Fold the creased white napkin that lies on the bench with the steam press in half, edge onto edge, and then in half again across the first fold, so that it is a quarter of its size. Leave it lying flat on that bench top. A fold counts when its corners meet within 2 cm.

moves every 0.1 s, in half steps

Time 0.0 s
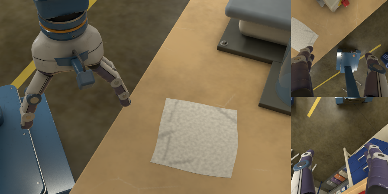C547 R371647325500600500593500537126t500425646i512574647m488574647e343546395 L476625367500600500407500463126t500575645i512426647m488426647e446536442

R497498505 L497498505
R500502503 L498500504
R500516503e509572477 L498516504e513570468
R498532504e509586479 L500534503e511586470
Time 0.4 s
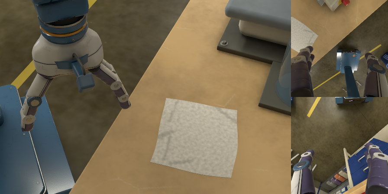C547 R371649325500600500593500537126t500425646i512574647m488574647e344548395 L476628367500600500407500463126t500575645i512426647m488426647e446538442

R498544504e508594478 L498546504e513594468
R498544504e509594477 L498546504e511592470
R500540506e509592479 L497540505e511590470
R500534506e509588479 L498532507e511586473
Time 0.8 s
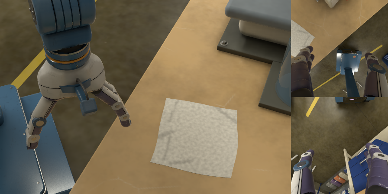C547 R372658325500600500593500537126t500425646i512574647m488574647e344557394 L476637367500600501407500463126t500575645i512426647m488426647e446547441

R497532505e507586481 L498530507e511586473
R497534505e507586481 L498534504e511588473
R498528504e507584481 L498530504e511586473
R498516504e507572484 L497516505e511574475
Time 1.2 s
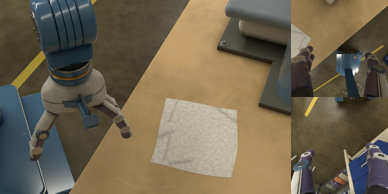C547 R372666325500600500593500537126t500425646i512574647m488574647e344565394 L476645367500600500407500463126t500575645i512426647m488426647e446555442

hold
L498496507
hold
hold
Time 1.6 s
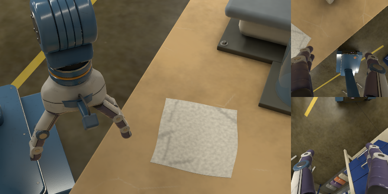C547 R371666325500600500593500537126t500425646i512574647m488574647e343566394 L476645367500600500407500463126t500575645i512426647m488426647e446557442

Lt500503498i500503500m500503500
Lt500515492i500505501m500505501
Lt500519488i500520505m500520505
Lt500516489i500520505m500520505
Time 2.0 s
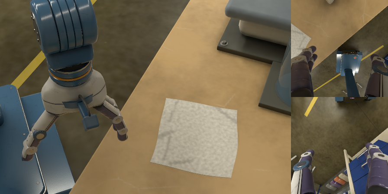C547 R371667325500600500593500537126t500425646i512574647m488574647e343566394 L476645367500600500407500463126t500587639i512433648m488433648e446557442

Li500520504m500520504
Li500520502m500520502
Li500520501m500520501
Li500520500m500520500
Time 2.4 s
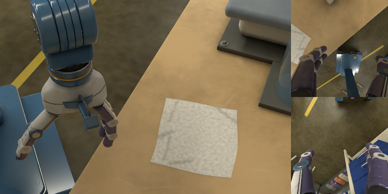C547 R371667325500600500593500537126t500425646i512574647m488574647e343566394 L476645367500600500407500463117t500596632i512462653m488462653e446557442

Li500520498m500520498
Lt500499501i500519497m500519497
Li500519496m500519496
Li500515496m500515496
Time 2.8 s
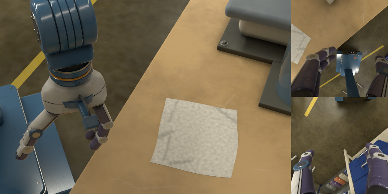C547 R371667325500600500593500537126t500425646i512574647m488574647e343566394 L476645367500600500407500463093t500595633i512485649m488485649e446557442

Lt500500501
Li500505498m500505498
Lt500502499
L498498507t500505496
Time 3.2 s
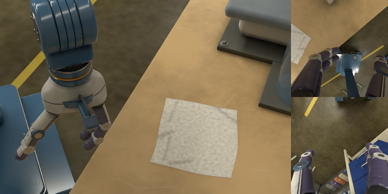C547 R371667325500600500593500537126t500425646i512574647m488574647e343566394 L476645367500600500407500463087t500596633i512492647m488492647e446557442

Lt500506496
hold
hold
L521494516500518500500
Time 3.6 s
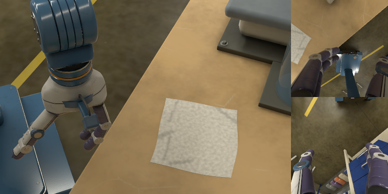C547 R371667325500600500593500537126t500425646i512574647m488574647e343566394 L476645368500600501407500464092t500601629i512492647m488492647e446557442

L546492527500536500500
R500496506 L564490535499548498500t500499501
L574490537499556498500
L576492538500562500500
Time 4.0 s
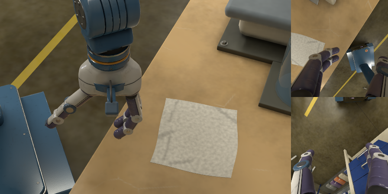C547 R372666325500600500593500537126t500425646i512574647m488574647e343566394 L489643373500600500400500497092t500601629i512492647m488492647e454556447

L579496541500566500500
L580498542500570500500
L582500544500576500500
L576504540500578497500
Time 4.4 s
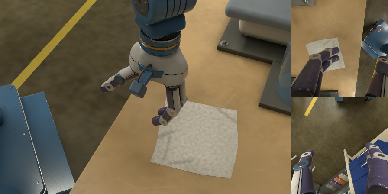C547 R372666325500600500593500537126t500425646i512574647m488574647e343566394 L506643381498600500412499548091t500600630i512492647m488492647e465559452

L572508539500578497500
L562510536499576498500
L555516534500576500500
L547518531502574499500
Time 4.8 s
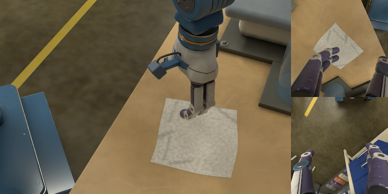C547 R372666325500600500593500537126t500425646i512574647m488574647e343566394 L522647388498600500460499592091t500600630i512492647m488492647e473565455

L540520529500572497500
L529520525499566498500
L521520522500558500500
L513520518502550499500
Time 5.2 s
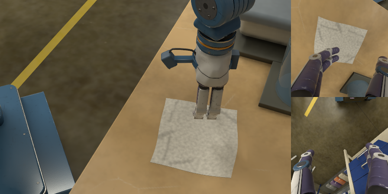C547 R371666325500600500593500537126t500425646i512574647m488574647e343566394 L529651391498600501507499600091t500600630i512492647m488492647e477571455

L504516515500542500500
L498508513499524498500
hold
hold
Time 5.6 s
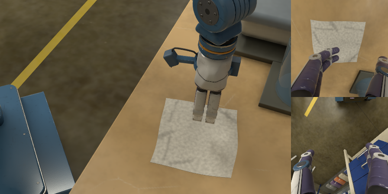C547 R372666325500600500593500537126t500425646i512574647m488574647e343566394 L530654391499600501522500597091t500600630i512492647m488492647e478573455

hold
hold
hold
L480510507
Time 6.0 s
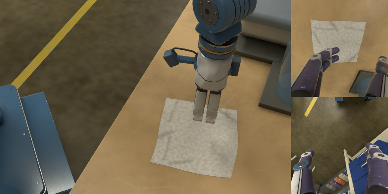C547 R372666325500600500593500537126t500425646i512574647m488574647e344566394 L530653391499600500522500598091t500600630i512492647m488492647e478572455

L463522505500498497500
L464530507
L474534506499500498500
L485540507
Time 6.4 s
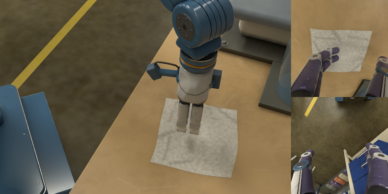C547 R371666325500600500593500537126t500425646i512574647m488574647e344566394 L523660390500600500522500597091t500600630i512492647m488492647e476570454

L495538510
L498522510
hold
hold
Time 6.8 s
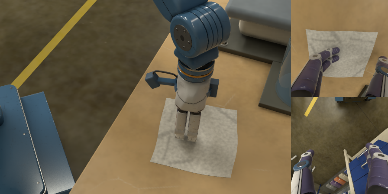C547 R371666325500600500593500537126t500425646i512574647m488574647e344566394 L523665390500600500522500597091t500600630i512493646m488492646e476572453

hold
L499500508
hold
hold
L499502508
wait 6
L497502515502506499500
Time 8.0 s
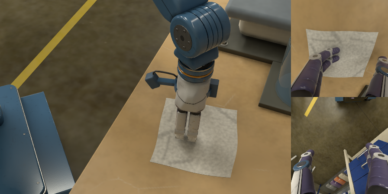C547 R371666325500600500593500537126t500425646i512574647m488574647e344566394 L523665390500600500522500597090t500600630i512493646m488493646e476572453

L495502528502522499500
L491502536502532499500
L491502539502534499500
L493502538502534499500
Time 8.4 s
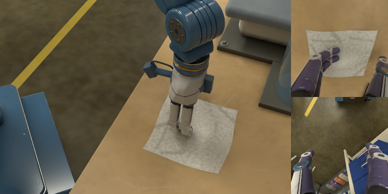C547 R371666325500600500593500537126t500425646i512574647m488574647e344566394 L521665395501600500542500591090t500600630i512493646m488493646e477568457

L493502538503536500500t500499500
L494502536501536502500
L494502536501536502500
L494502539502536499500
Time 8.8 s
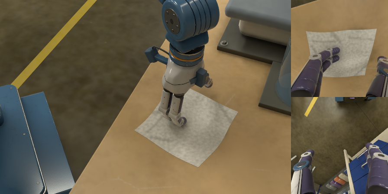C547 R371666325500600500593500537126t500425646i512574647m488574647e344566394 L520665401500600499565500576089t500599630i512493646m488493646e479564463

L494502539502536499500t500499501
L494502536502536499500
L496502535503534500500
L495502538503534500500
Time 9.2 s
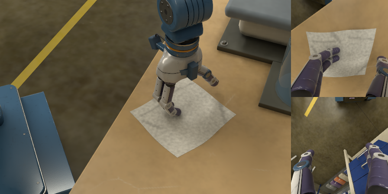C547 R371666325500600500593500537126t500425646i512574647m488574647e343566394 L518665407500600500583500556088t500598631i512493646m488493646e481561469

L495502538500536500500
L494502536500536500500t500501500
L495502538503536500500
L495502538503536500500t500501499
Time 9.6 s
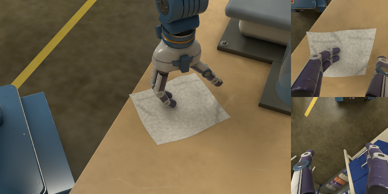C547 R371666325500600500593500537126t500425646i512574647m488574647e343566394 L517665413500600499595500531088t500599631i512494646m488493646e483560476

L496502535503536500500
L496502535502536499500
L495502538502536499500
L495502538501536502500
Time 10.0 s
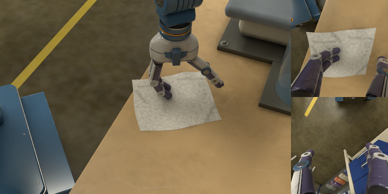C547 R371666325500600500593500537126t500425646i512574647m488574647e343566394 L516665417500600499600500507088t500599630i512494646m488494646e486559482

L494502536501534502500
L496502535503534500500
L496502535503536500500
L494502536503536500500
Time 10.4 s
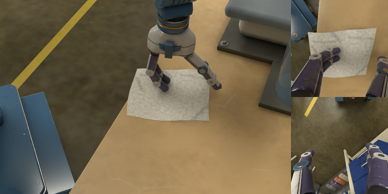C547 R371666325500600500593500537126t500425646i512574647m488574647e343566394 L515666423500600500597500477088t500599630i512494645m488494645e488560489

L494502536500536500500
L495502531501528502500
L498502523501514502500t500499500
hold
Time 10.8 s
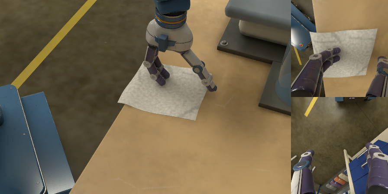C547 R371666325500600500593500537126t500425646i512574647m488574647e343566394 L514666427499600499591500459087t500599630i512495645m488495645e490561495

Lt500499500
Lt500498502
Lt500497502
Lt500498502
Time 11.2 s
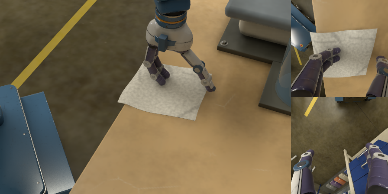C547 R371666325500600500593500537126t500425646i512574647m488574647e343566394 L514666427499600499591500459084t500596632i512495645m488495645e490561495

L496488514
L489472518502500499500t500499501
L477466517502498496500t500501500
L463472513500496494500
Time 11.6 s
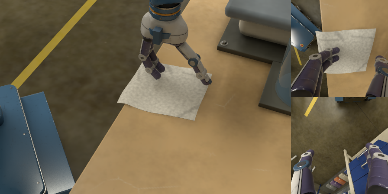C547 R372666325500600500593500537126t500425646i512574647m488574647e344566394 L511661427502600500591498459087t500596633i512493646m488493646e489559498

L452484509498498491500t500502499
L444496511497498490500t500504497
L437504522494498487500
L432512534493498482500
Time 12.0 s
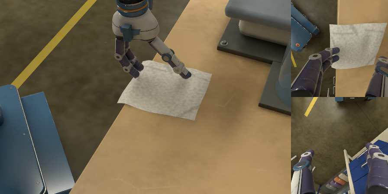C547 R372667325500600500593500537126t500425646i512574647m488574647e344566394 L498661428512599496591487461091t500600630i512492646m488492646e486555500

L441526539490500479500
L459542532490500479500
L481556521494500484500t500499500
L501564510497500490500
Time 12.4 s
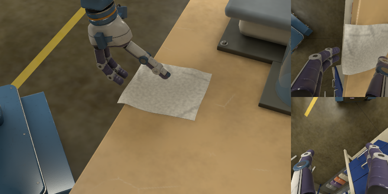C547 R371666325500600500593500537126t500425646i512574647m488574647e344566394 L491669431526596490588473462091t500600630i512492646m488492646e486555497

L521552500498500494500t500499501
L540526495
L537496497
L518470503
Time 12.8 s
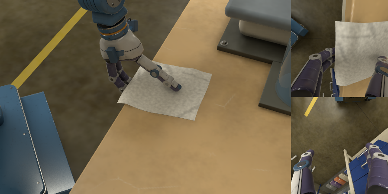C547 R372666325500600500593500537126t500425646i512574647m488574647e344566395 L498675428528595489587470462090t500599631i512492646m488492646e488558492

L506456508
L505452509
L509456508t500500499
L516462507
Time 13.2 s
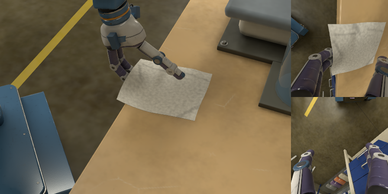C547 R371666325500600500593500537126t500425646i512574647m488574647e344566394 L499665427528595489587470462090t500599631i512492647m488492647e487556499

L519470504501498504500
L518476503504498507500
L515482506504500507500t500499502
hold
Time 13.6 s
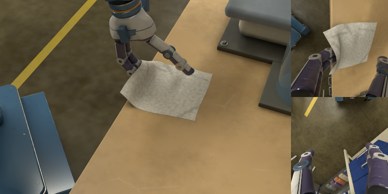C547 R371667325500600500593500537126t500425646i512574647m488574647e343566394 L503661426524597490589474462090t500599631i512492647m488492647e486555501

L502498512t500501500
Lt500501499
L500498513
hold
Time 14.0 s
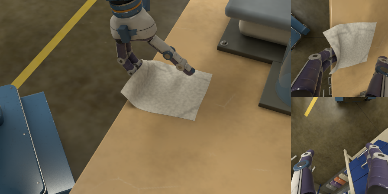C547 R372666325500600500593500537126t500425646i512574647m488574647e344566394 L503661426524597490589474462091t500600630i512492647m488492647e486555501

Lt500477515
Lt500482512
Lt500476514
Lt500474510
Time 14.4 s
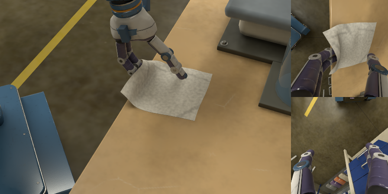C547 R372666325500600500593500537126t500425646i512574647m488574647e344566394 L503661426524597490589474462068t500577645i512492647m488492647e486555501

Lt500472509
Lt500470507
Lt500470503
Lt500469500
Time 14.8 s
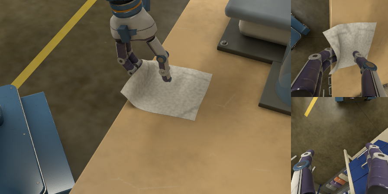C547 R372666325500600500593500537126t500425646i512574647m488574647e344566394 L503661426524597490589474462031t500540653i512492647m488492647e486555501

Lt500470497
Lt500475495
Lt500481493
Lt500487493
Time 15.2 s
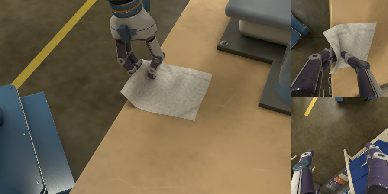C547 R372666325500600500593500537126t500425646i512574647m488574647e344566394 L503661426524597490589474462001t500510647i512492647m488492647e486555501

Lt500490493
hold
hold
hold
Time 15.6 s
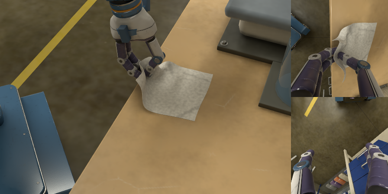C547 R372666325500600500593500537126t500425646i512574647m488574647e344566394 L503661426524597490589474462000t500504643i512491647m488492647e486555501

hold
hold
hold
hold
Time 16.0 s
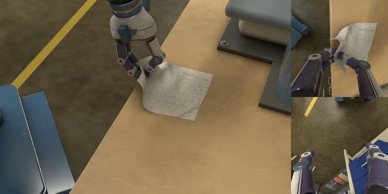C547 R372666325500600500593500537126t500425646i512574647m488574647e344566394 L503661426524597490589474462000t500504643i512491647m488492647e486555501

hold
hold
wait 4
L512472508506498510500
L525444505510498521500
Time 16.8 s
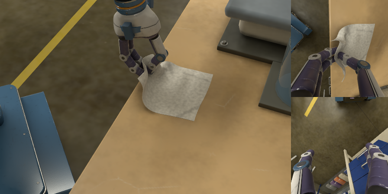C547 R372666325500600500593500537126t500425646i512574647m488574647e344566394 L505657426519598493590480462000t500504643i512491647m488491647e486554501

L536436496512500529500
L545440491514500532500
L545452488514498532500
L538462489513500531500
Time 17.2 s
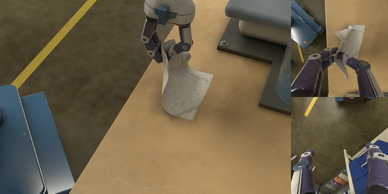C547 R371666325500600500593500537126t500425646i512574647m488574647e343566395 L514645422495600503592505461000t500504643i512491647m488491647e483552494

L519478494507500520500
hold
L499496511
hold
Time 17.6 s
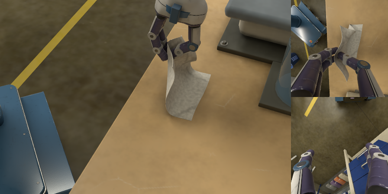C547 R371666325500600500593500537126t500425646i512574647m488574647e343566395 L515643421489599504591512461000t500504643i512491647m488491647e483553488

hold
hold
hold
hold
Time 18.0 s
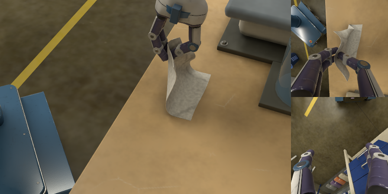C547 R372667325500600500593500537126t500425646i512574647m488574647e344566394 L515644421489599505591512461000t500504643i512491647m488491647e483553488

hold
hold
hold
hold
hold
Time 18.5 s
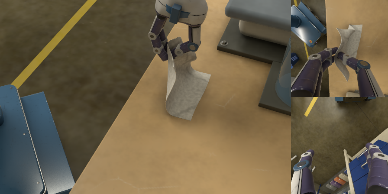C547 R372666325500600500593500537126t500425646i512574647m488574647e344566394 L515644421489599505591512461000t500504643i512491647m488491647e483553488

hold
hold
hold
hold
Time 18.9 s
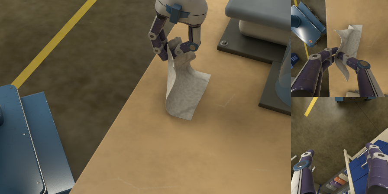C547 R372666325500600500593500537126t500425646i512574647m488574647e344566394 L515644421489599505591512461000t500504643i512491647m488491647e483553488

L504502507506506513500
L508508504510512528500
L513518500513512534500
L513528500512512532500
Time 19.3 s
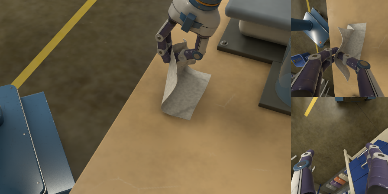C547 R371666325500600500593500537126t500425646i512574647m488574647e343566395 L517646421473596512585529457000t500504643i512491647m488491647e484560478

L513532500509510529500
L513532502507508523500
L514528504504500515500
L512524505505494506500
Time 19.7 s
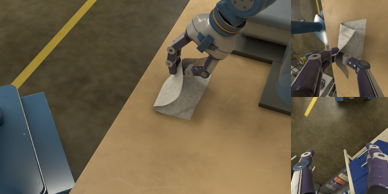C547 R372666325500600500593500537126t500425646i512574647m488574647e343566395 L521653419457588519576547455000t500504643i512491647m488491647e486576465

L511520507506490500500
L506518508506488498500
L505514509505488493500
L502510512502490493500
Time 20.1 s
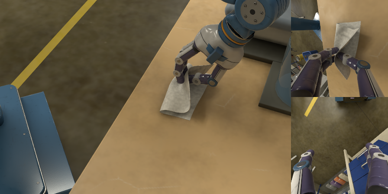C547 R372666325500600500593500537126t500425646i512574647m488574647e343566395 L524657418457588519579547461000t500504643i512491647m488491647e487585460

L496504514502494496500
hold
hold
hold
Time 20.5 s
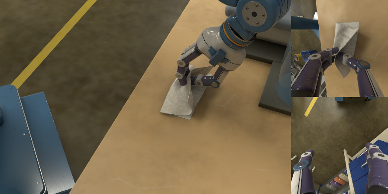C547 R372666325500600500593500537126t500425646i512574647m488574647e343566394 L525658418457588519580547463000t500504643i512491647m488491647e487587459

hold
hold
hold
hold
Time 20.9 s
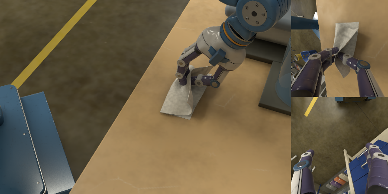C547 R372666325500600500593500537126t500425646i512574647m488574647e344566394 L526658418458588519580547463000t500504643i512491647m488491647e487587460

hold
hold
hold
L484486519498496494500
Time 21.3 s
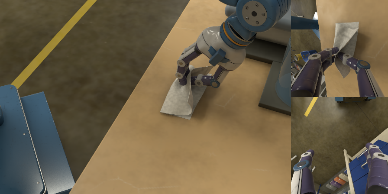C547 R372666325500600500593500537126t500425646i512574647m488574647e344566394 L526658418458588519580547463000t500504643i512491647m488491647e487587460

L481470518495494488500
L479458518493494485500
L474454522493496482500
L467454526493498480500
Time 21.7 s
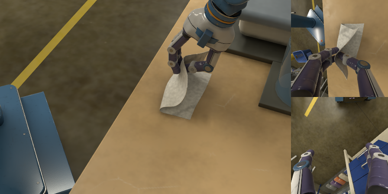C547 R371666325500600500593500537126t500425646i512574647m488574647e344566394 L521651420468594513586534463000t500504643i512491647m488491647e486569470

L459460526492500478500
L457472526490500479500
L459488526493500482500
L464504525495498488500
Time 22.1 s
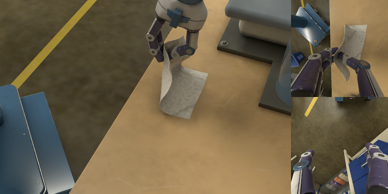C547 R371666325500600500593500537126t500425646i512574647m488574647e344566394 L512647423483598507590519461000t500504643i512491647m488491647e484556487

L473518520
L483520517
L490512513
hold
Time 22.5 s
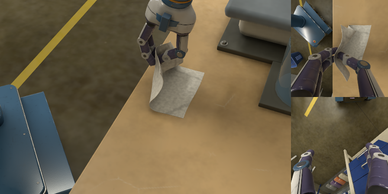C547 R372667325500600500593500537126t500425646i512574647m488574647e344566394 L509650425483598506591518462000t500504643i512491647m488491647e485555491

hold
hold
L499498508
hold
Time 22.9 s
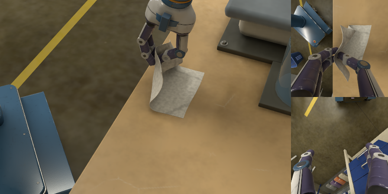C547 R372666325500600500593500537126t500425646i512574647m488574647e344566394 L509650425483598506591518462000t500504643i512491647m488491647e485555491

hold
hold
hold
L499508508506500510500
L501518507511502519500
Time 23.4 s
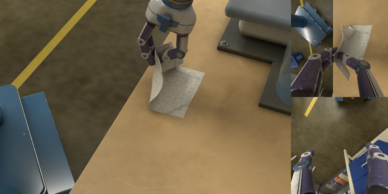C547 R371666325500600500593500537126t500425646i512574647m488574647e344566394 L509650425483598507590519462000t500504643i512491647m488491647e485556488

L505522503512500524500
L507520502511500522500
L502512506507500515500
hold
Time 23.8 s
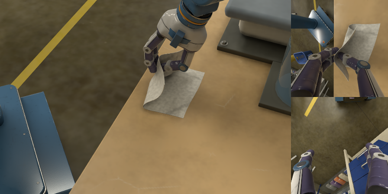C547 R372667325500600500593500537126t500425646i512574647m488574647e343566395 L510655424467593515585537463000t500504643i512491647m488491647e486562478

L499496511
hold
hold
hold
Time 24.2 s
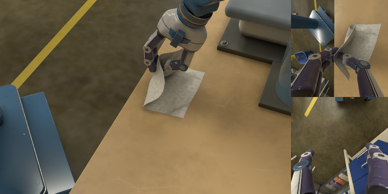C547 R371666325500600500593500537126t500425646i512574647m488574647e344566394 L510655424466593515585538463000t500504643i512491647m488491647e486563478

hold
hold
hold
hold
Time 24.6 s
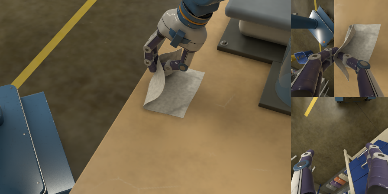C547 R371666325500600500593500537126t500425646i512574647m488574647e344566394 L510655424466593515585537463000t500504643i512491647m488491647e486563478

hold
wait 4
L507502505504498507500
L515506503507496518500
L520508499507498518500
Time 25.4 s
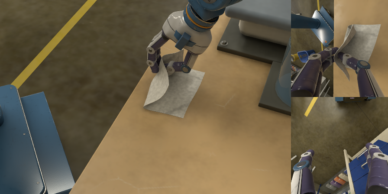C547 R371666325500600500593500537126t500425646i512574647m488574647e343566394 L511656424462591517584542464000t500504643i512491647m488491647e487567474

L522506495506500513500
L523504496
L521504498501498502500
L520502499
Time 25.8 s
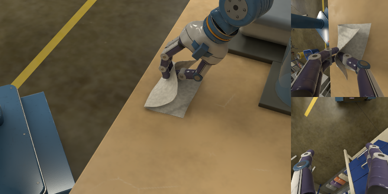C547 R372667325500600500593500537126t500425646i512574647m488574647e343566395 L517658422454587520580550466000t500504643i512491647m488491647e487577465

L516502500
L507500505
hold
hold
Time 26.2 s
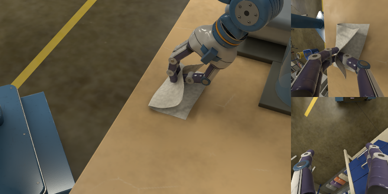C547 R372667325500600500593500537126t500425646i512574647m488574647e343566395 L521659420454586520580550466000t500504643i512491647m488491647e487582462

hold
hold
L502496509496502495500
L508496506494504490500
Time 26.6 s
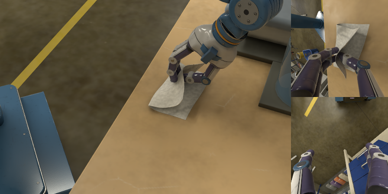C547 R372666325500600500593500537126t500425646i512574647m488574647e344566394 L521658420454587519580550466000t500504643i512491647m488491647e487581463

L504494507
hold
hold
L493498511
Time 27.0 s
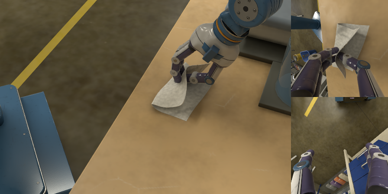C547 R371666325500600500593500537126t500425646i512574647m488574647e344566394 L523658419458589518581546463000t500504643i512491647m488491647e487580463

hold
hold
hold
Lt500516503
Lt500517504
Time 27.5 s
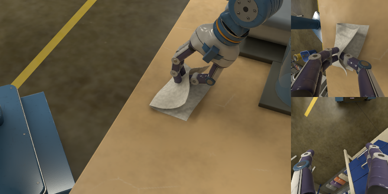C547 R372666325500600500593500537126t500425646i512574647m488574647e344566394 L523658419458589518581546463002t500511644i512492647m488492647e487580463

Lt500518503
Lt500517501
Lt500517500
Lt500517500
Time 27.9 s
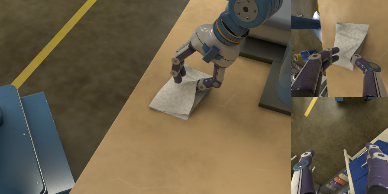C547 R372666325500600500593500537126t500425646i512574647m488574647e344566394 L523658419458589518581546463021t500530646i512492647m488492647e487580463

Lt500513499
hold
hold
Lt500501500
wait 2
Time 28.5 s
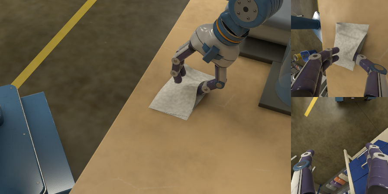C547 R372666325500600500593500537126t500425646i512574647m488574647e344566394 L523658419458589518581546463034t500542645i512492647m488492647e487580463

hold
L504496507494498490500
L513494502490500479500
L518490506486504475500
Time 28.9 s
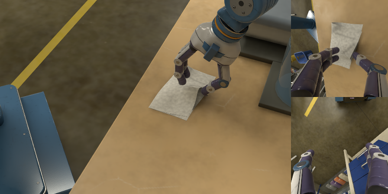C547 R372666325500600500593500537126t500425646i512574647m488574647e344566394 L526658418467593514584536460033t500542645i512492647m488492647e487576465

L518488509485510473500
L503484516484512472500
L482484525485512470500
L466490534487508469500
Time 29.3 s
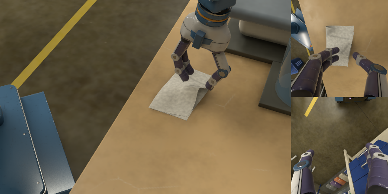C547 R372667325500600500593500537126t500425646i512574647m488574647e344566394 L526656419486599506585515450033t500542645i512492647m488492647e487563478

L461500538488502473500
L471514527493500482500
L486526517
L495530512500500497500
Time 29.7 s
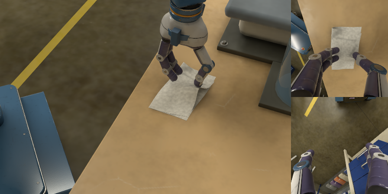C547 R372666325500600500593500537126t500425646i512574647m488574647e344566394 L521660423500600500586500449033t500542645i512492647m488492647e488559490

L498526510
L499522511
L498516513
L498506510
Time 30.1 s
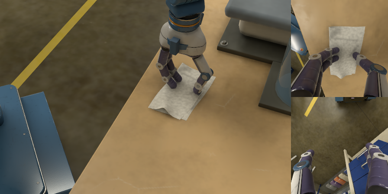C547 R371666325500600500593500537126t500425646i512574647m488574647e343566394 L521665423500600499586499448033t500542645i512492647m488492647e489561489

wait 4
L498500510
hold
hold
L499502511
hold
hold
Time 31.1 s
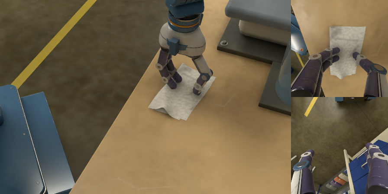C547 R371666325500600500593500537126t500425646i512574647m488574647e344566394 L520665423501600499586499448032t500542645i512493646m488493646e489561489

L498502510501496502500
L493502511501482502500
L489500509501470502500
L485500510501464502500
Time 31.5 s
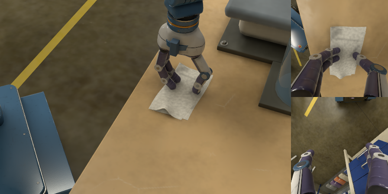C547 R371666325500600500593500537126t500425646i512574647m488574647e344566394 L520665423500600500590500456031t500542645i512494646m488493646e489561488

L484502509503462500500
L485502510503460500500
L485500510501460502500
L485502510500462500500
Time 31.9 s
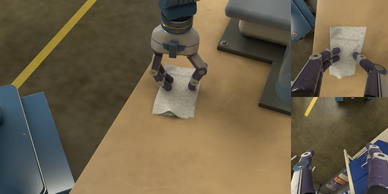C547 R371666325500600500593500537126t500425646i512574647m488574647e344566394 L517665423500600500599500483031t500542645i512494646m488494646e488560488

L485502510500462500500
L485502510501460502500
L486502509501460502500
L486502509501462502500
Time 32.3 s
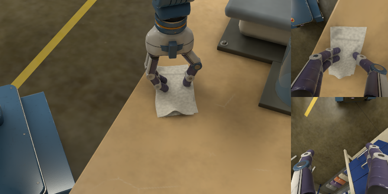C547 R371666325500600500593500537126t500425646i512574647m488574647e344566394 L514665422500600500599500515031t500542645i512495645m488494646e487559488

L486502509501462502500
L488502508500462500500
L488502508500462500500
L488502508501460502500
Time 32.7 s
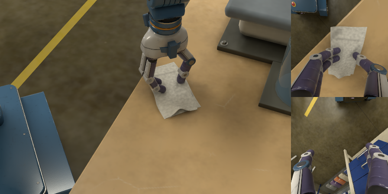C547 R371666325500600500593500537126t500425646i512574647m488574647e344566394 L511665422501600500591499541031t500542645i512495645m488494646e486558487

L488502508500460503500
L488502508498462501500
L489502509500462500500
L489502509501460502500
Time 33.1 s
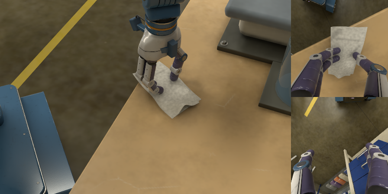C547 R371666325500600500593500537126t500425646i512574647m488574647e344566394 L510665421500600500578500563031t500542645i512495645m488494646e486557487

L489502509501460502500
L491502508501460502500
L491502508500460500500
L491502508500460500500
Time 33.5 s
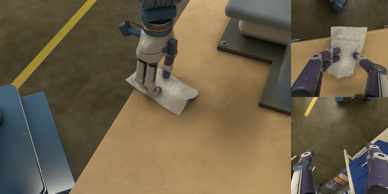C547 R371666325500600500593500537126t500425646i512574647m488574647e344566394 L508665421501600500553499585031t500542645i512495645m488494646e485556486

L491502508501464502500
L495502510501478502500
hold
hold
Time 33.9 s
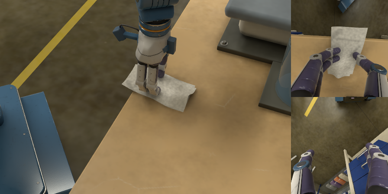C547 R371666325500600500593500537126t500425646i512574647m488574647e344566394 L507665421500600501539499592031t500542645i512495645m488494646e484556485

L501478510498498501500
L498460510
L498468510
hold
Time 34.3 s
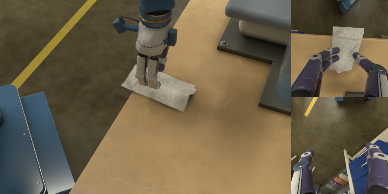C547 R372666325500600500593500537126t500425646i512574647m488574647e344566394 L506660421500600500538500592033t500542645i512493646m488493646e484554488

hold
L501498510
hold
Lt500505500
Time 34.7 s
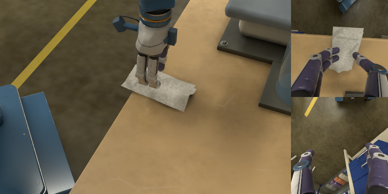C547 R372666325500600500593500537126t500425646i512574647m488574647e344566394 L507660421500600500538500592033t500542645i512493646m488493646e484554488

Lt500513500
L499498508t500508501
Lt500512499
Lt500517497
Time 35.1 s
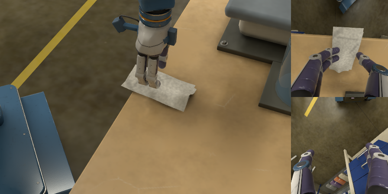C547 R371666325500600500593500537126t500425646i512574647m488574647e344566394 L506660420500600500538500592043t500552646i512493646m488493646e484554488

Lt500517497
Lt500513497
Lt500509498
Lt500508499
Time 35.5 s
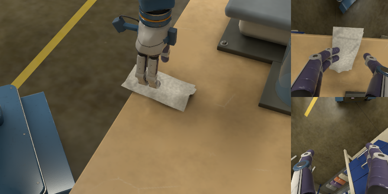C547 R372666325500600500593500537126t500425646i512574647m488574647e344566394 L506660420500600500538500592062t500571642i512493646m488493646e484554488

Lt500506499
Lt500506498
Lt500507498
hold
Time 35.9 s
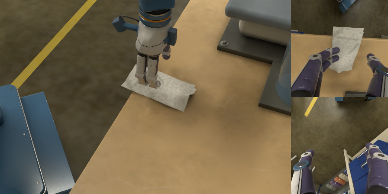C547 R372666325500600500593500537126t500425646i512574647m488574647e344566394 L507660420500600500538500592070t500580641i512493646m488493646e484554488

Lt500506498
L502492512500516500500t500506497
L504486515502536499500t500506497
L504488517500554497500t500506497
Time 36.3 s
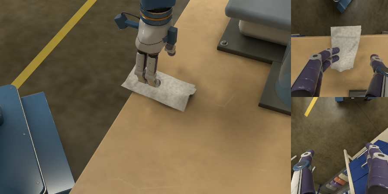C547 R372666325500600500593500537126t500425646i512574647m488574647e344566394 L507659421500600500550500586078t500587638i512493646m488493646e484554489

L503494519500566497500t500505498
L501496520502574499500t500504498
L501496520502580499500t500505497
L497498521502584499500t500506496
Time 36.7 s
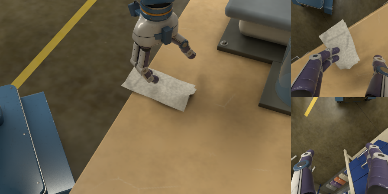C547 R372666325500600500593500537126t500425646i512574647m488574647e344566394 L508658423501600499588499547084t500593635i512492646m488493646e485555493

L494498521502584499500t500506496
L492498522502580499500t500505496
L490498522502576499500t500503497
L490498522502564499500
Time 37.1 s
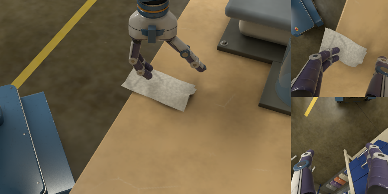C547 R372666325500600500593500537126t500425646i512574647m488574647e343566394 L506659425502600499599498486090t500600630i512492646m488493646e486556496

L488496520502554499500t500501499
L491496518502536499500
L496498514
Lt500499501
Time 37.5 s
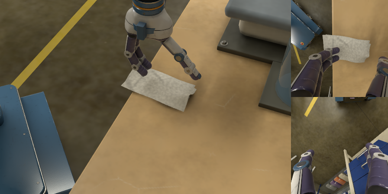C547 R371666325500600500593500537126t500425646i512574647m488574647e344566394 L505658426503600499592497460091t500601629i512492646m488493646e487556498

hold
L499498514500500500500
L485502523499500496500
L463508534495498488500
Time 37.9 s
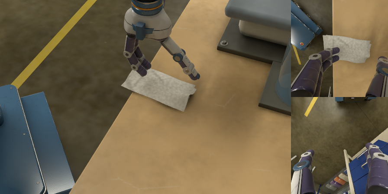C547 R372667325500600500593500537126t500425646i512574647m488574647e344566394 L503659427504600498592496460090t500600630i512492646m488492646e487556500

L450512543494498484500
L447512545494500484500
L457526539494500484500
L469544531494500481500
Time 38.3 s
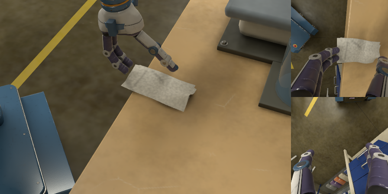C547 R371666325500600500593500537126t500425646i512574647m488574647e344566394 L493663432517598493590481461090t500600630i512492646m488492646e489560508

L487552522496500485500
L506548510495500491500
L527532501
L545514494
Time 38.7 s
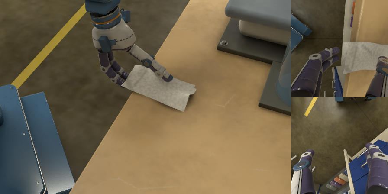C547 R371667325500600500593500537126t500425646i512574647m488574647e344566394 L494673432525596489588473462090t500600630i512492646m488492646e491562501

L539490496
L518472506
L505464512
L505464512
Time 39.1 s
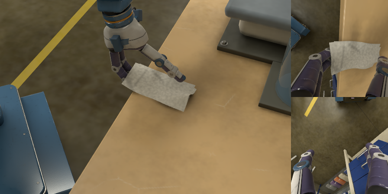C547 R372666325500600500593500537126t500425646i512574647m488574647e344566394 L499669430525596489588472462090t500600630i512492646m488492646e491562504

L509468511
L513470510
L516474507
L516478507503500503500
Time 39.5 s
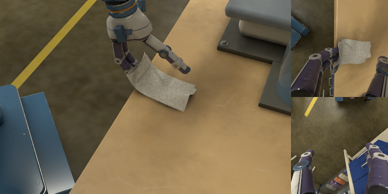C547 R372666325500600500593500537126t500425646i512574647m488574647e344566394 L502663429525596489588472462091t500600630i512492647m488492647e490560507

L511486509
hold
hold
hold
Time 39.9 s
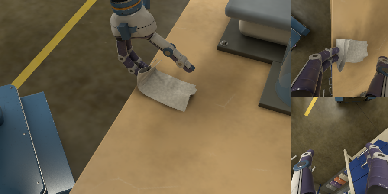C547 R372666325500600500593500537126t500425646i512574647m488574647e344566394 L503661428524596490588474461091t500600630i512492647m488492647e489559506

hold
hold
hold
hold
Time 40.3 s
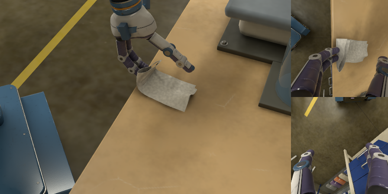C547 R372666325500600500593500537126t500425646i512574647m488574647e344566394 L503661428524596490588474461091t500600630i512492647m488492647e489559506

Lt500478514
Lt500479514
Lt500476513
Lt500475510
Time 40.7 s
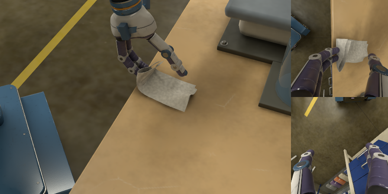C547 R372666325500600500593500537126t500425646i512574647m488574647e344566394 L503661428524596490588474461070t500579643i512492647m488492647e489559506

Lt500472508
Lt500471506
Lt500470503
Lt500470499
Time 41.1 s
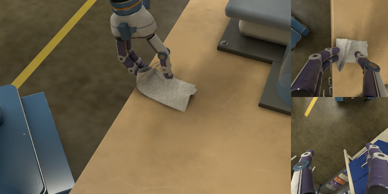C547 R372666325500600500593500537126t500425646i512574647m488574647e344566394 L503661428524596490588474461036t500545652i512492647m488492647e489559506

Lt500470496
Lt500471493
Lt500477492
Lt500485493
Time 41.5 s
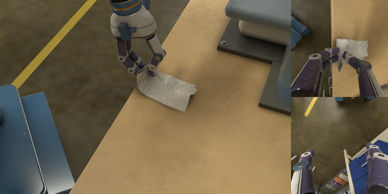C547 R372666325500600500593500537126t500425646i512574647m488574647e344566394 L503661428524596490588474461003t500513647i512492647m488492647e489559506

hold
hold
hold
hold
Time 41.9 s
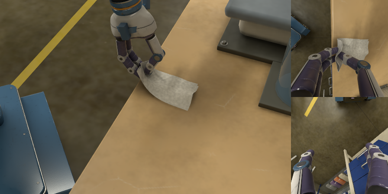C547 R372666325500600500593500537126t500425646i512574647m488574647e344566394 L503661428524596490588474461000t500505643i512491647m488491647e489559506

hold
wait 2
L514474507506498510500
L528452500511496522500
L533446493512498529500
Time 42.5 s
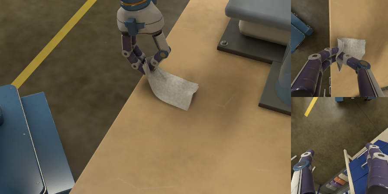C547 R372666325500600500593500537126t500425646i512574647m488574647e344566394 L505658428519598493590480462000t500505643i512491647m488491647e487557505

L533450493514500532500
L536456490516500534500
L532464488513500534500
L518480493507500520500
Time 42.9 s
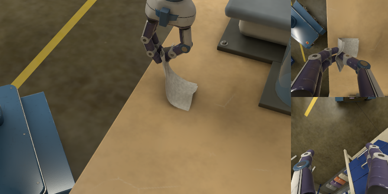C547 R371666325500600500593500537126t500425646i512574647m488574647e343566395 L513647424492600504592509461000t500504643i512491647m488491647e484554492

L503492503
hold
hold
hold
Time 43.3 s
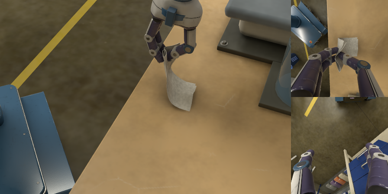C547 R371666325500600500593500537126t500425646i512574647m488574647e344566395 L513646423489599505591511461000t500504643i512491647m488491647e484554490

hold
hold
hold
L505502509506498513500
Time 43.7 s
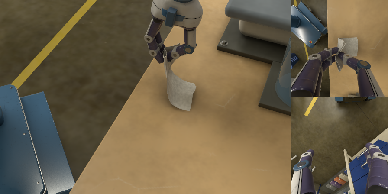C547 R372667325500600500593500537126t500425646i512574647m488574647e344566394 L513647423489599505591511461000t500504643i512491647m488491647e484554491

L508510506511498525500
L511522501513500528500
L514528501512500527500
L517530501511500525500
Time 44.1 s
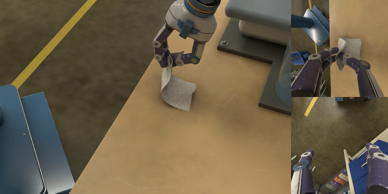C547 R372667325500600500593500537126t500425646i512574647m488574647e343566395 L516651422470595513587533463000t500504643i512491647m488491647e486562478

L515526503510498521500
L508516504505498512500
hold
hold
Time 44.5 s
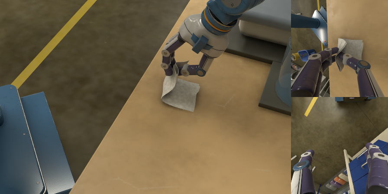C547 R372667325500600500593500537126t500425646i512574647m488574647e343566395 L518655421460590517583543465000t500504643i512491647m488491647e487571470

hold
hold
L508506504503500503500
L517514499505500506500
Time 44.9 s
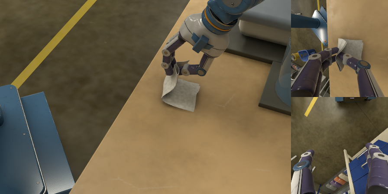C547 R371666325500600500593500537126t500425646i512574647m488574647e344566394 L519655421460590516583543465000t500504643i512491647m488491647e487573468

L516518497504500505500
L508514501503500503500
L501506507
hold
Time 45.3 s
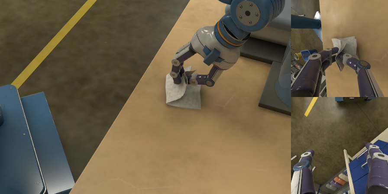C547 R372667325500600500593500537126t500425646i512574647m488574647e343566395 L523659419457588519581548465000t500504643i512491647m488491647e487583462

hold
hold
Lt500512503
Lt500516502
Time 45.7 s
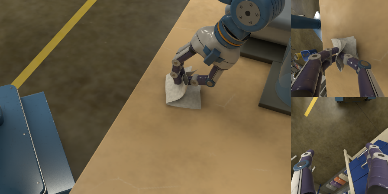C547 R372666325500600500593500537126t500425646i512574647m488574647e344566394 L523659419457588519581547465001t500509644i512491647m488491647e487583461

Lt500517503
Lt500517502
Lt500518501
Lt500517500
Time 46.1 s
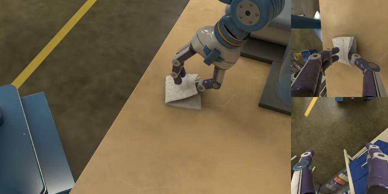C547 R372666325500600500593500537126t500425646i512574647m488574647e344566394 L523659419457588519581547465020t500528647i512492647m488492647e487583462

Lt500514499
Lt500508499
hold
hold
hold
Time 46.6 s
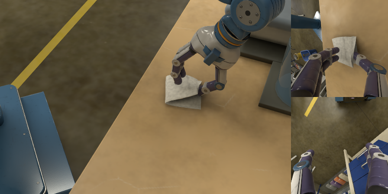C547 R372666325500600500593500537126t500425646i512574647m488574647e344566394 L523659419457588519581547465033t500542646i512492647m488492647e487583462

L496494511498494491500
L499492508496490483500
L502488509496488480500
L505488509498486479500
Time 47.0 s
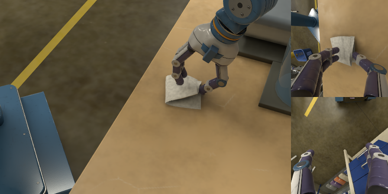C547 R372666325500600500593500537126t500425646i512574647m488574647e344566394 L524658419465592515587538469033t500542646i512492647m488492647e487576466

L505492506496486480500
L505496506496486480500
L505496506497488481500
L505496509496488483500
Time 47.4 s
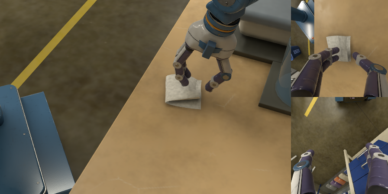C547 R372666325500600500593500537126t500425646i512574647m488574647e344566394 L526658418477597510594525476033t500542646i512492647m488492647e487569471

L502500509494486481500
L499504511496488483500
L498506513496488483500
L496508511494488481500
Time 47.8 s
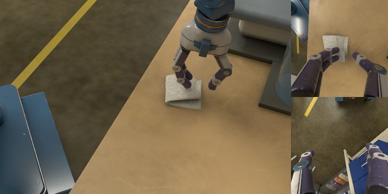C547 R372666325500600500593500537126t500425646i512574647m488574647e344566394 L527659418490599505598511484033t500542646i512492647m488492647e487564477

L496514511493492482500
L496518511494496484500
L498518510497498490500
L496514508
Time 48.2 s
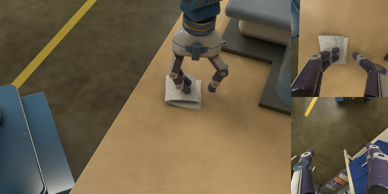C547 R371666325500600500593500537126t500425646i512574647m488574647e344566394 L527663418501600500599499488033t500542646i512492647m488492647e487562481

L498508510500500500500
hold
hold
hold
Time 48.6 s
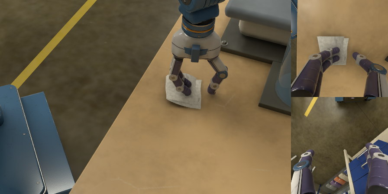C547 R371666325500600500593500537126t500425646i512574647m488574647e344566394 L527664418501600500599499487032t500542646i512492646m488493646e487562481

hold
hold
L498502510
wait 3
L499474508
L499454508501500502500
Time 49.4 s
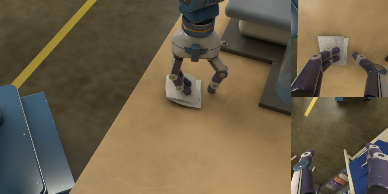C547 R371667325500600500593500537126t500425646i512574647m488574647e344566394 L527663418501600500599499487032t500542646i512493646m488493646e487562482

L498462507
hold
L498496510
hold
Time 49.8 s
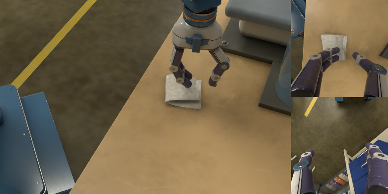C547 R371666325500600500593500537126t500425646i512574647m488574647e344566394 L526658418500600500599500487033t500542646i512492646m488493646e486560483

hold
hold
L495460507500498500500t500495500i500471500m500471500
L494424502t500507500i500461500m500461500
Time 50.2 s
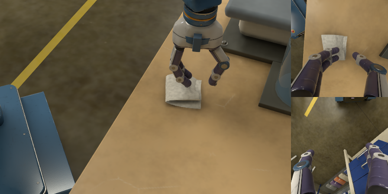C547 R372666325500600500593500537126t500425646i512574647m488574647e344566395 L526656418500600500599500487037t500541646i512487647m488487647e486559483

L489408493t500513500i500464501m500464501
L481412487i500475499m500475499
L479424481
L482438481
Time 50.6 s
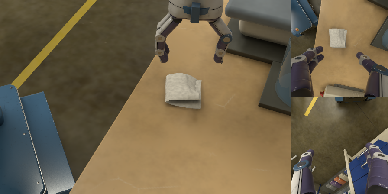C547 R371666325500600500593500537126t500425646i512574647m488574647e344566394 L523637414500600500599500488087t500553646i512450647m488450647e480552483

L488460492
hold
L499498508498498501500
hold
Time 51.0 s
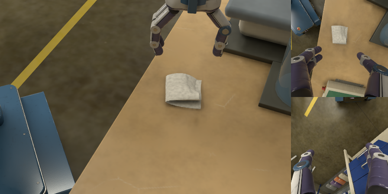C547 R371666325500600500593500537126t500425646i512574647m488574647e344566394 L522632412500600500599500488090t500554646i512447647m488447647e478550482

L503502510
L525518511499498496500
L547538512497496490500
L560556515494496487500
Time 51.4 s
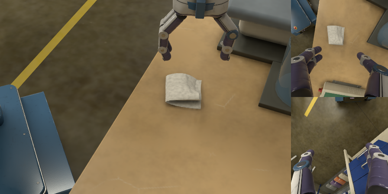C547 R371666325500600500593500537126t500425646i512574647m488574647e343566394 L527637412503600498599497489090t500554646i512447647m488447647e481553482

L560562515494498487500
L551564514497500490500
L539562512498500494500
L523556509
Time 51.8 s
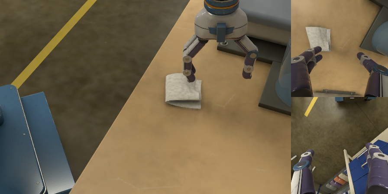C547 R372666325500600500593500537126t500425646i512574647m488574647e343566394 L539651413509599495599490489090t500554646i512447647m488447647e486561480

L513550510
L503536510500498497500
L498528510
L496520508
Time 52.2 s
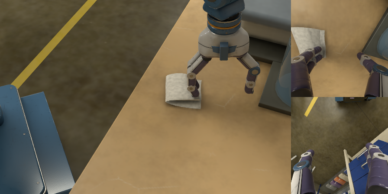C547 R372666325500600500593500537126t500425646i512574647m488574647e343566394 L541661413510599495599489490090t500554646i512447647m488447647e487565477

L498514510
L498508510
hold
hold
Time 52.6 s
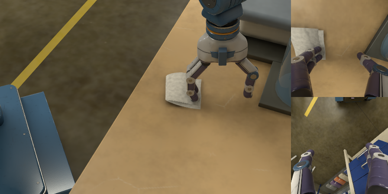C547 R371666325500600500593500537126t500425646i512574647m488574647e344566394 L541663413510599495599489490090t500554646i512447646m488447647e488566476

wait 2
L499500508
hold
L498500510
hold
L499502508
hold
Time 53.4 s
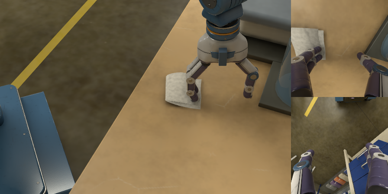C547 R371666325500600500593500537126t500425646i512574647m488574647e344566394 L541663413510599495599490490090t500554646i512447646m488447647e488567476

hold
hold
L499490508500500497500
L498478507499502496500
L496462508
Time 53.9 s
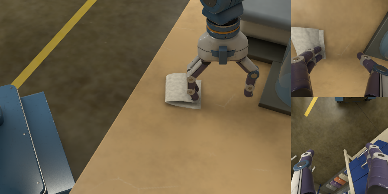C547 R372667325500600500593500537126t500425646i512574647m488574647e344566394 L541661413511599495599489489090t500554646i512447647m488447647e487565477

L495448510
L488428505501498502500
L477416501505498506500
L459418495506500510500
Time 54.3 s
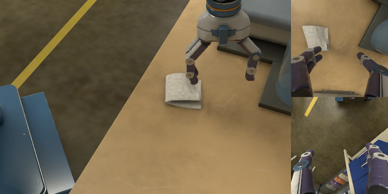C547 R372666325500600500593500537126t500425646i512574647m488574647e344566394 L540650412510599495599489489090t500554646i512447647m488447647e485560479

L444426492505500512500
L439438496506498510500
L439450499505498509500
L460472502
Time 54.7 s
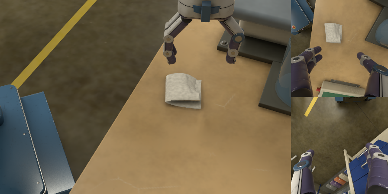C547 R371666325500600500593500537126t500425646i512574647m488574647e344566394 L528635409503600499599497489090t500554646i512447647m488447647e479552478

hold
L499500508
L499500508501500502500
hold
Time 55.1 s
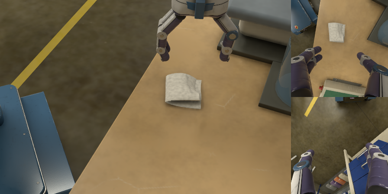C547 R372666325500600500593500537126t500425646i512574647m488574647e344566394 L525633409501600500599499489090t500554646i512447647m488447647e478551478

hold
L499498508
hold
hold
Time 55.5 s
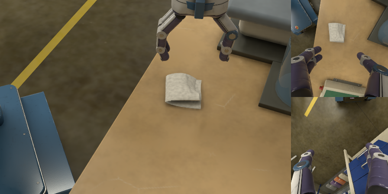C547 R372666325500600500593500537126t500425646i512574647m488574647e344566394 L525633409501600500599499488090t500554646i512447647m488447647e478551478

hold
hold
hold
hold
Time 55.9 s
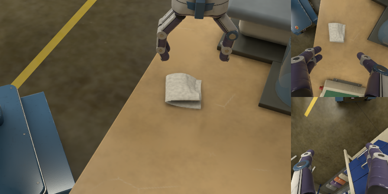C547 R371666325500600500593500537126t500425646i512574647m488574647e344566394 L525633409501600500599499488090t500554646i512447647m488447647e478551478

hold
hold
hold
hold
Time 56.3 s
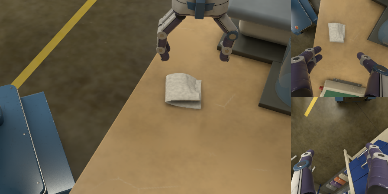C547 R372666325500600500593500537126t500425646i512574647m488574647e344566394 L525633409501600500599499488090t500554646i512447647m488447647e478551478

done
